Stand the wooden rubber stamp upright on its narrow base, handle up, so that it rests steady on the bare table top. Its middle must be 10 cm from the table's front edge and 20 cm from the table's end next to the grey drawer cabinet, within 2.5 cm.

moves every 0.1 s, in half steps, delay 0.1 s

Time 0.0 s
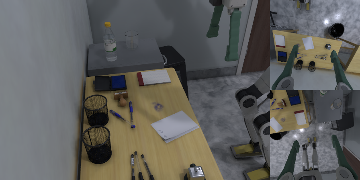C537 R536578543500600500488500599124e577496602 L556587410500600500512500401124e618503374

hold
R500504500 L500504500
R500516500e497514501 L500516500e498514499
R500530500e495528502 L500528500e496528498
R499540502e492538502 L498540499e495540497
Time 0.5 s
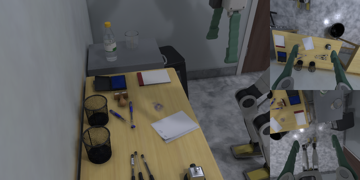C537 R536580543500600500488500599124e577497602 L556590410500600500512500401124e618505374

R498546499e491544504 L498552499501500498500e491546495
R498554499e488548505 L498566499500500496500e484552496
R500548500e491544504 L497560501500500496500e483550498
R500540500e494540503 L497552501500500496500e487546499
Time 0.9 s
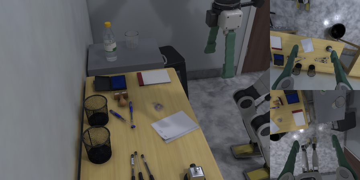C537 R535591543500600500488500599124e575507603 L556603410503600500512500401124e615515373

R500538500e494540503 L498550499502500496500e488546498
R500540500e492540502 L498552499502500496500e488546498
R500540500501500498500e492540502 L496552500e485546499
R500540500e492538502 L496552500499500497500e485546499
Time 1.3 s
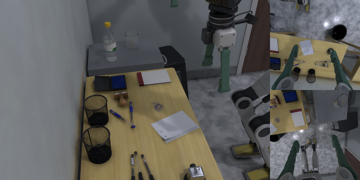C537 R535600543500600500488500599124e573516604 L555614410505600501512500401124e612525372

R498540499e493540505 L496552500500500496500e485544499
R498544499498500499500e490544506 L497552501500500496500e485546499
R498548499499500497500e489546503 L498552499e488546498
R494554499e485550499 L496556500500500496500e486548497
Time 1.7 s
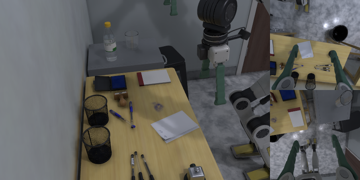C537 R535610543501600500488500599124e571525605 L554626410508600501512500401124e609535372

R494552499499500497500e485548499 L494552499e485548499
R494540499500500496500e490540497 L496538500501500498500e491540500
R497518501e495522497 L500518500501500498500e496522498
hold
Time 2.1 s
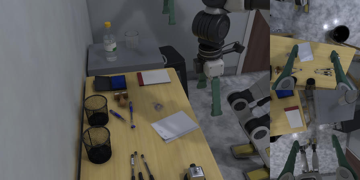C537 R534620542504600500488500599124e568535604 L553636410510599501512500401124e606545372

L500500500
hold
hold
L497502501500502500460
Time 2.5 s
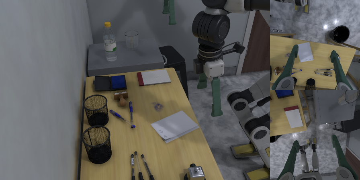C537 R534619542504600500488500599124e568536604 L554635410511599501512500401124e606546372

R500502500 L487502507501506503460
L474502513503512504460
L466504520504518505500
L461506525505520507466
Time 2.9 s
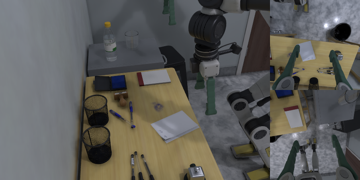C537 R534620542504600500488500599124e568536604 L550636412509600502505502400108e604546373

L458506527505522507500
L457508529505524507500
L453510531504526509500
L451512535506528510500e479502522
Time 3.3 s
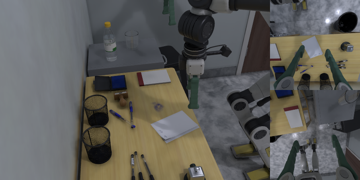C537 R534620542504600500488500599124e568536604 L540637418505600505488505401080e599547377

L448514537508530511500e478502524
L445514538508530511500
L440516538508530511500
L435520540508532511500
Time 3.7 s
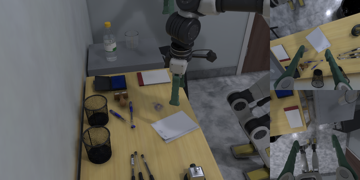C537 R534620542504600500488500599124e568536604 L529640426499600510465509407080e593548383

L433520539507534513500e463526530
L436520538507534513500e465532526
L438522539508534511500
L438522542508534511500
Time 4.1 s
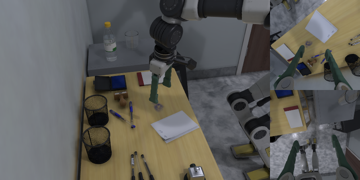C537 R534620542504600500488500599124e568536604 L514645435495599516441510420080e585553390

L438522542507532513500e467534532
L439524540507532513500e467538532
L440526538508532511500
L440524538508532511500
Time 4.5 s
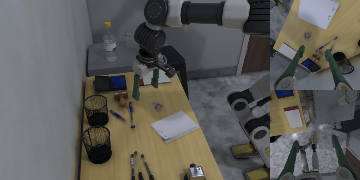C537 R534620542504600500488500599124e568536604 L501650444492597523422508438080e577560399

L443524537508530511500
L446522536506526510500
L450520532506524510500
L454520530506524510500
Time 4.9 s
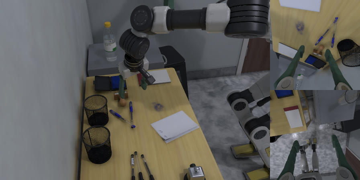C537 R534620542504600500488500599124e568536604 L489655452492595530410506457080e570567413

L458520527504522509500
L461520525504520509500
L465518522503518506500
L470514518503514506500
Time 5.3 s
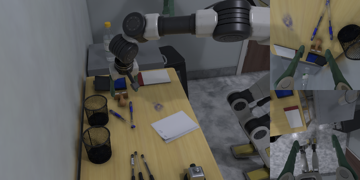C537 R534620543504600500488500599124e568536604 L480659458492593535404502473080e566575426

L482508513503508504500
hold
hold
hold
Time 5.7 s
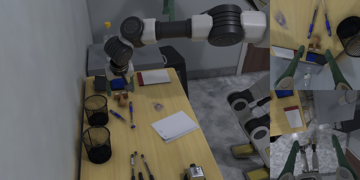C537 R534620542504600500488500599124e568536604 L477661460492593537402500479080e564582434

L499502502
L500506504
L502510505
L501510503
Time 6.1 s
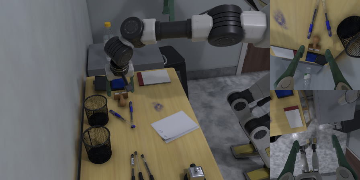C537 R534620542504600500488500599124e568536604 L477661461492593537402500479080e564582434

L501510503
L500510504
L499510506
L499510506
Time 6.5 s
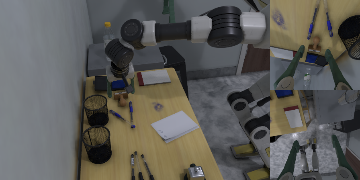C537 R534620542504600500488500599124e568536604 L477664462492593537402500479080e564583434

L500510504
L500510504
L500510504
L500510504
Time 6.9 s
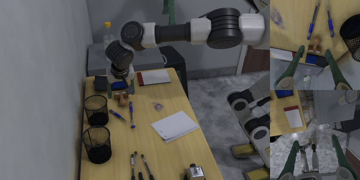C537 R534620542504600500488500599124e568536604 L477666463492593537402500479080e564585435

L498510504
L498510504
L500510504499500502500
L500510504
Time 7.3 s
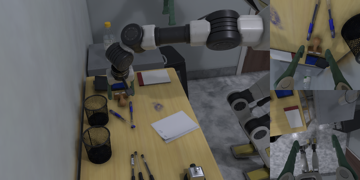C537 R534620542504600500488500599124e568536604 L477668464492593537402500479080e564587436

L498510504
L500512504
L500512504
L500510504
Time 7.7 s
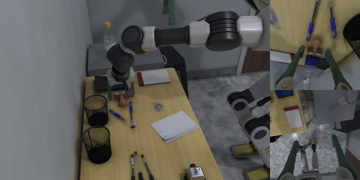C537 R534620542504600500488500599124e568536604 L477670465492593536402499479080e564588436

L500510504
L499510502
L499510502
L500508504
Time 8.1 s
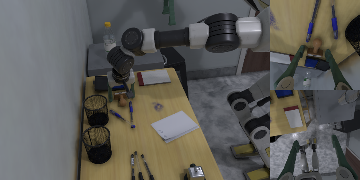C537 R534620542504600500488500599124e568536604 L476673465492593536402499479080e564589437

hold
hold
hold
L496500498500500500468
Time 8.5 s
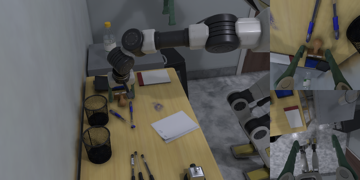C537 R534620542504600500488500599124e568536604 L477673466491593536402499479080e564590437

L495500497
hold
hold
hold
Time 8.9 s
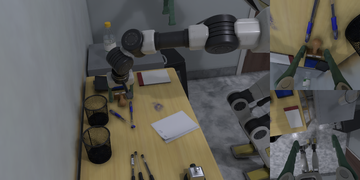C537 R534620542504600500488500599124e568536604 L476673466492593536402499479065e564591438

hold
hold
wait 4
L498494499
L498484499
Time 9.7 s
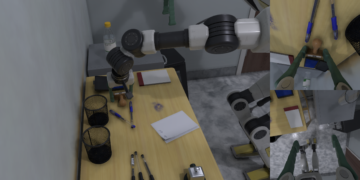C537 R534620542504600500488500599124e568536604 L476673466491593536402499479060e564591438

L500468500
L504458502
L506450501501502503500
L509450500502506505500e507446463
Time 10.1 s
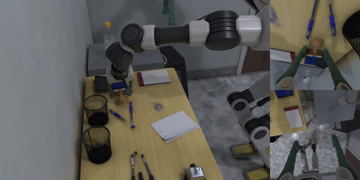C537 R534620542504600500488500599124e568536604 L476667466491593536402499479060e564587437

L515456501501512507500e512442449
L520466504500516512500e514448437
L524474506502520517500
L527478505501524519500
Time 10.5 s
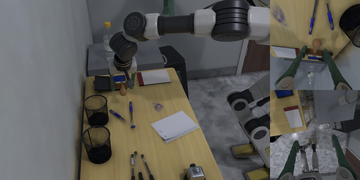C537 R534620542504600500488500599124e568536604 L479658466488592537401493486060e566575426

L528486506500526521500
L528490506501528523500
L529492505500528525500
L531492506498526524500
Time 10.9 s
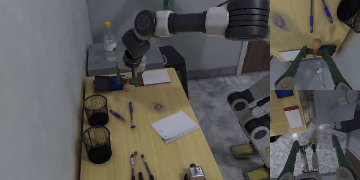C537 R534620542504600500488500599124e568536604 L485655467480589540403476506060e571568409

L531494506498526524500
L529500505497526526500
L528502504495526525500
L526502503495526525500
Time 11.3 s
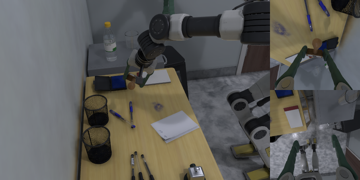C537 R534620542504600500488500599124e568536604 L492654469471585543413458525060e577566397

L526502503495526525500e520508459
L528502504494524524500e519510460
L526502503493524526500
L525502505492524527500
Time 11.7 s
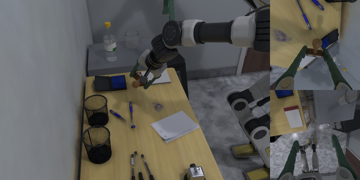C537 R534620542504600500488500599124e568536604 L497654469464581546429444543060e581566388

L527502505492524527500
L527502505490524526500e516512470
L524502502490522526500e517518468
L522500501490522526500e518514471
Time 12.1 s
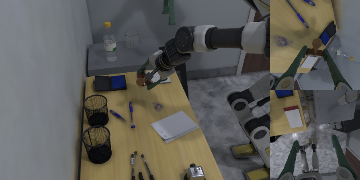C537 R534620542504600500488500599124e568536604 L503655471456576548451435558060e585567381

L523502504488522526500
L519498503488520526500
L519500503487520527500
L520502504487520527500e513524475
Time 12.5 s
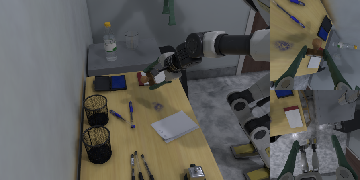C537 R534620542504600500488500599124e568537604 L508655471449571549475433570060e588570376

L520506504487520527500e513534473
Re498500499 L520510502486518529500e512530477
L517510502486518529500
L517508502485518528500
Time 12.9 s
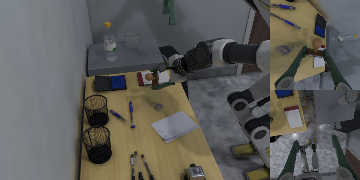C537 R534620542504600500488500599124e568536604 L512656472442564550501439579060e591575371

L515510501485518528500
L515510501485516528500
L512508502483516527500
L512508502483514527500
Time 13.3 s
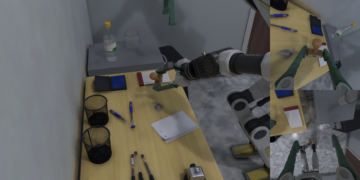C537 R534620542504600500488500599124e568536604 L516658472435557551524451584060e593580368

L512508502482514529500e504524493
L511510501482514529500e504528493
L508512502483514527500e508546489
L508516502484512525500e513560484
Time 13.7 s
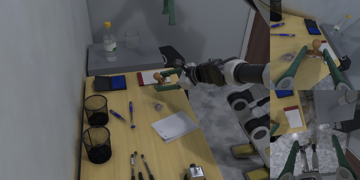C537 R534620542504600500488500599124e568537604 L518660472430550551541471586050e594585367

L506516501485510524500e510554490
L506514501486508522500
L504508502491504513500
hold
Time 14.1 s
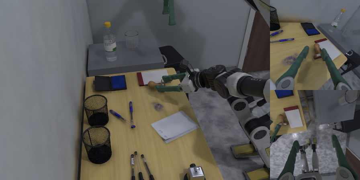C537 R534620542504600500488500599124e568536604 L520663473425543551552489585048e596596365

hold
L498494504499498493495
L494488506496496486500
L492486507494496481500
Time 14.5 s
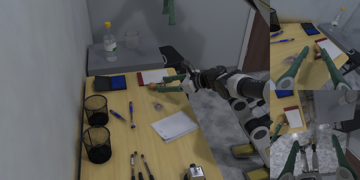C537 R534620542504600500488500599124e568536604 L520663473425544550551491585048e595595365

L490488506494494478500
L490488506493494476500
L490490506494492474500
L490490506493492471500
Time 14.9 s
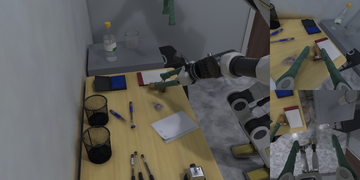C537 R534620542504600500488500599124e568536604 L518660475431557545547487587043e590582371

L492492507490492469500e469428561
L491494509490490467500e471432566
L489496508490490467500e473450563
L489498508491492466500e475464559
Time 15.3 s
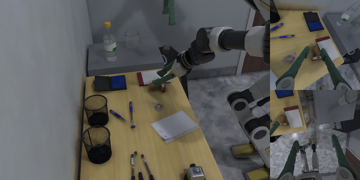C537 R534620542504600500488500599124e568536604 L516658476443573538537482591043e584568383

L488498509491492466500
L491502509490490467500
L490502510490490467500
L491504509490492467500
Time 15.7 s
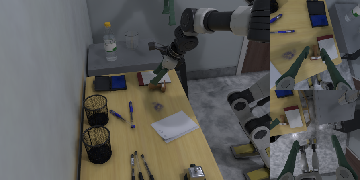C537 R534620542504600500488500599124e568536604 L513658478461588529526480594043e578562396

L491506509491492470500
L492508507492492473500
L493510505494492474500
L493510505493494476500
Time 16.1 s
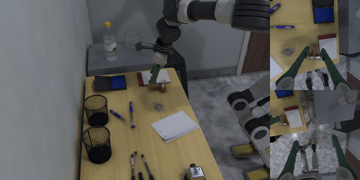C537 R534620542504600500488500599124e568536604 L511659480482596522515481597043e573561410

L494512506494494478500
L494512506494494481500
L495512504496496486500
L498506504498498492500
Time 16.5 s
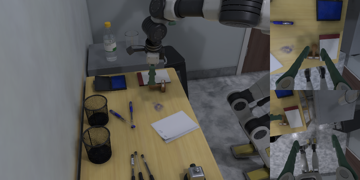C537 R534620542504600500488500599124e568536604 L510662481498599517508483598043e569564424

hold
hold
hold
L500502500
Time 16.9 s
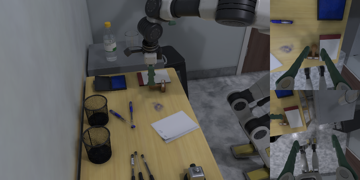C537 R534620542504600500488500599124e568536604 L510663481501599516506484599043e568565428

L500504500
L502508501
L501510503
L501512503
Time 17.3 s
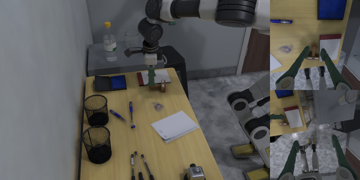C537 R534620542504600500488500599124e568536604 L510664482501599516506484599043e568565428

L502512501
L500510500
L499510502
L499512502
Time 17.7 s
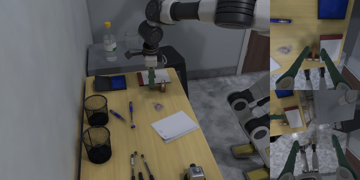C537 R534620542504600500488500599124e568536604 L510666482501599516506484599043e568567428

L499512502
L500512500
L500512500
L499510502
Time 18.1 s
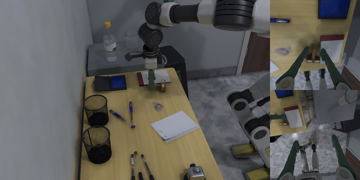C537 R534620542504600500488500599124e568536604 L510669482501599516506484599043e567568428

L499510502
L499510502499500502500
L502510501
L504510502
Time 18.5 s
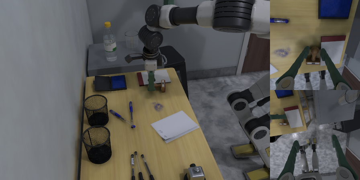C537 R534620542504600500488500599124e568536604 L510671482500599516506484599043e567570428

L501512503
L499512502
L499510502
L500506500
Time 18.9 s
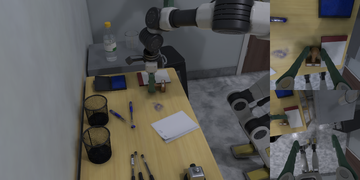C537 R534620542504600500488500599124e568536604 L510674483501599516506484599043e566571428

hold
hold
L500502500500500500483
hold
L500500500
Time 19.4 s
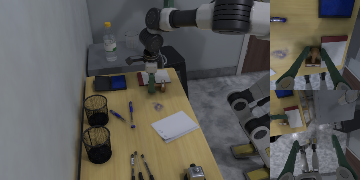C537 R534620542504600500488500599124e568536604 L510674483500599515506485599042e566572428

hold
hold
hold
L500500500500500500496
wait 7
L499496502
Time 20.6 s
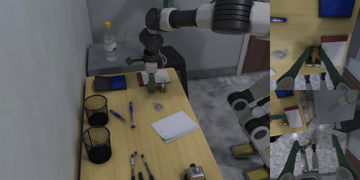C537 R534620542504600500488500599124e568536604 L510674483500599515506485599029e566572428

L500490500
L501486498501500503500
L501486498501502507500
L505484496502502513500e511480463
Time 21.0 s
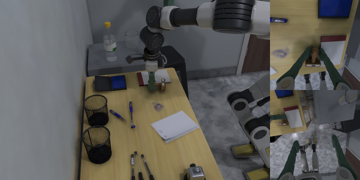C537 R534620542504600500488500599124e568536604 L510672483499599516507484599029e567571427

L506484494504502518500e514474449
L506482494506504522500e518480442
L507484492507504524500e519488433
L505484491507504529500
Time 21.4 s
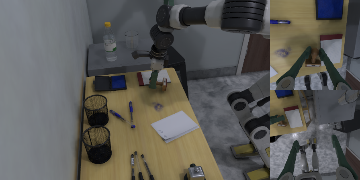C537 R534620543504600500488500599124e568536604 L511669482484597519511483598029e569566418

L507484492506504531500
L508486493506504531500
L508484493508506532500
L508484490508506532500
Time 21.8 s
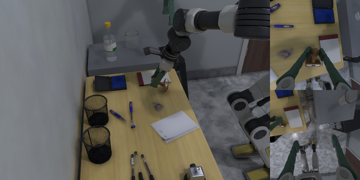C537 R534620542504600500488500599124e568536604 L513665480463590524519482597029e574565404

L508486490506504531500
L508488493506504531500
L508488493508504532500e517516457
L508490493508504532500
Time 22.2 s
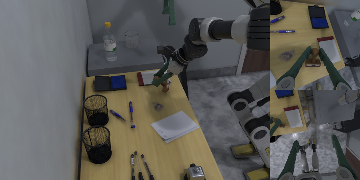C537 R534620542504600500488500599124e568536604 L514662478444577530527483595029e578567392

L508490493506506531500
L508492493506506531500
L508490493508506532500
L508492493508504532500
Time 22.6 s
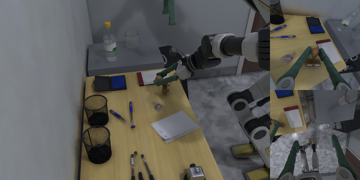C537 R534620542504600500488500599124e568537604 L516660477429560536534485593029e582574383

L507494492507504529500
L507496492506504526500e528568458
L507494495505504523500e524564470
L505496498504504518500e522568476
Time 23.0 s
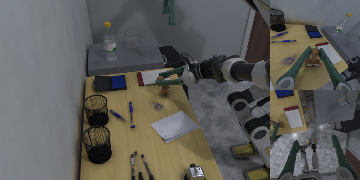C537 R534620542504600500488500599124e568537604 L518659475419544539539489592029e588588373

L502500496504502514500
hold
L500500500
L501500503499500502500
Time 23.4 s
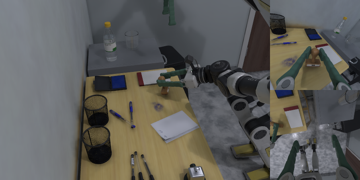C537 R534620542504600500488500599124e568536604 L519658474416536541540490591029e591598369

hold
hold
L500500500502502505500
L501500498502502513500
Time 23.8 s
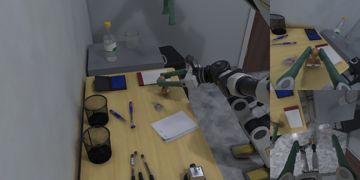C537 R534620542504600500488500599124e568536604 L519658474416535541541491591029e591599369

L499500497502502517500
L499502497503502520500
L501504498505504521500e522576498
L501504498504502523500
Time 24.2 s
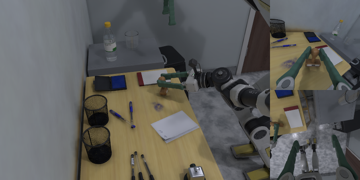C537 R534620542504600500488500599124e568536604 L519659474413525543543494590029e593609369

L502502496504502523500e520568504
L502502496505502521500
L501504498504502518500
L501504498501502514500
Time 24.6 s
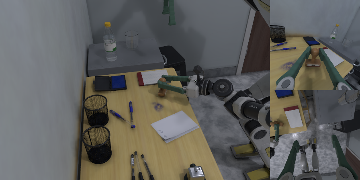C537 R534620542504600500488500599124e568536604 L519660473411510545546499589029e597623369

hold
L500500500501500503500
hold
hold
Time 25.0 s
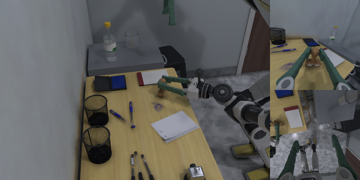C537 R534620542504600500488500599124e568536604 L519660473411505546546501589029e598626370

hold
L502502501
hold
L500502500
hold
L500504500
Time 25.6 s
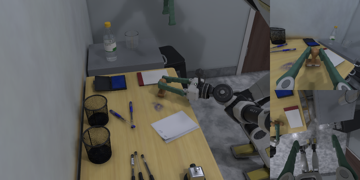C537 R534620542504600500488500599124e568536604 L519660473411505546546501589029e598627370

L500504500
L500504500
hold
L500502500
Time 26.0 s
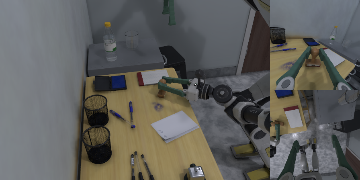C537 R534620542504600500488500599124e568536604 L519661473411505546546501589029e599627370

L500502500
L500504500
L500500500
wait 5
L500500500500500500540
L500500500500500500540
L500500500500500500540
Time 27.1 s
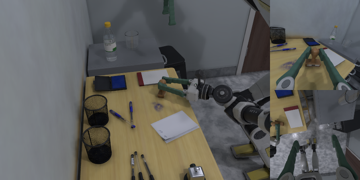C537 R534620542504600500488500599124e568536604 L519661473411505546546501589029e599627370

L500500500500500500540
L500500500500500500535
hold
hold
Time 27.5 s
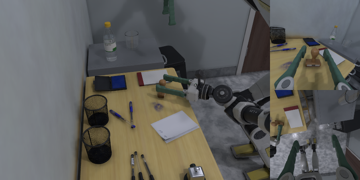C537 R534620542504600500488500599124e568536604 L519661473411505546546501589073e599627370

hold
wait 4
L505490498
L512480495
L517472493
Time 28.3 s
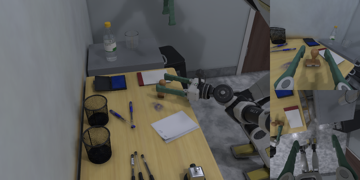C537 R534620542504600500488500599124e568536604 L520660473411505546546500589074e599627370

L520468493
L522466489
L525464488
L526460487e514476478
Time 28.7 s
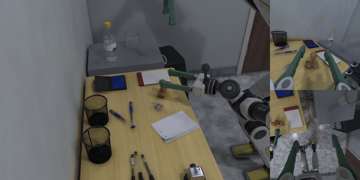C537 R534620542504600500488500599124e568536604 L525653471411505546546501589074e602624366

L524456486
L521458486
L521460486
L520462488
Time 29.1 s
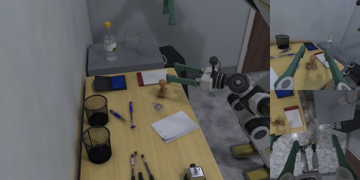C537 R534620542504600500488500599124e568536604 L530643468411505546546501589074e606620361

L519468490
L515472493
L513478493e505482491
L509488496e503488495
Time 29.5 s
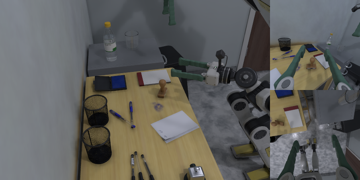C537 R534620542504600500488500599124e568536604 L534636466411505546546501589074e610616357

L501496498
hold
hold
hold
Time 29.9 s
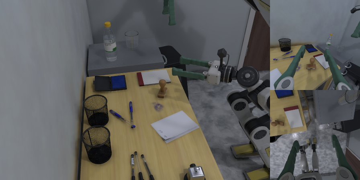C537 R534620542504600500488500599124e568536604 L535635465411505546546501589074e610615357

hold
hold
hold
hold
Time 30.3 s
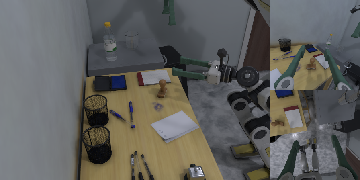C537 R534620542504600500488500599124e568536604 L535635465411505546546501589074e610615357

hold
hold
hold
hold
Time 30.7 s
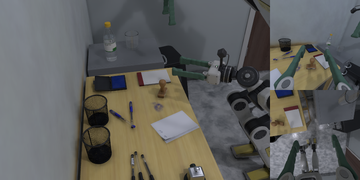C537 R534620542504600500488500599124e568536604 L535635465411505546546501589074e610615357

done
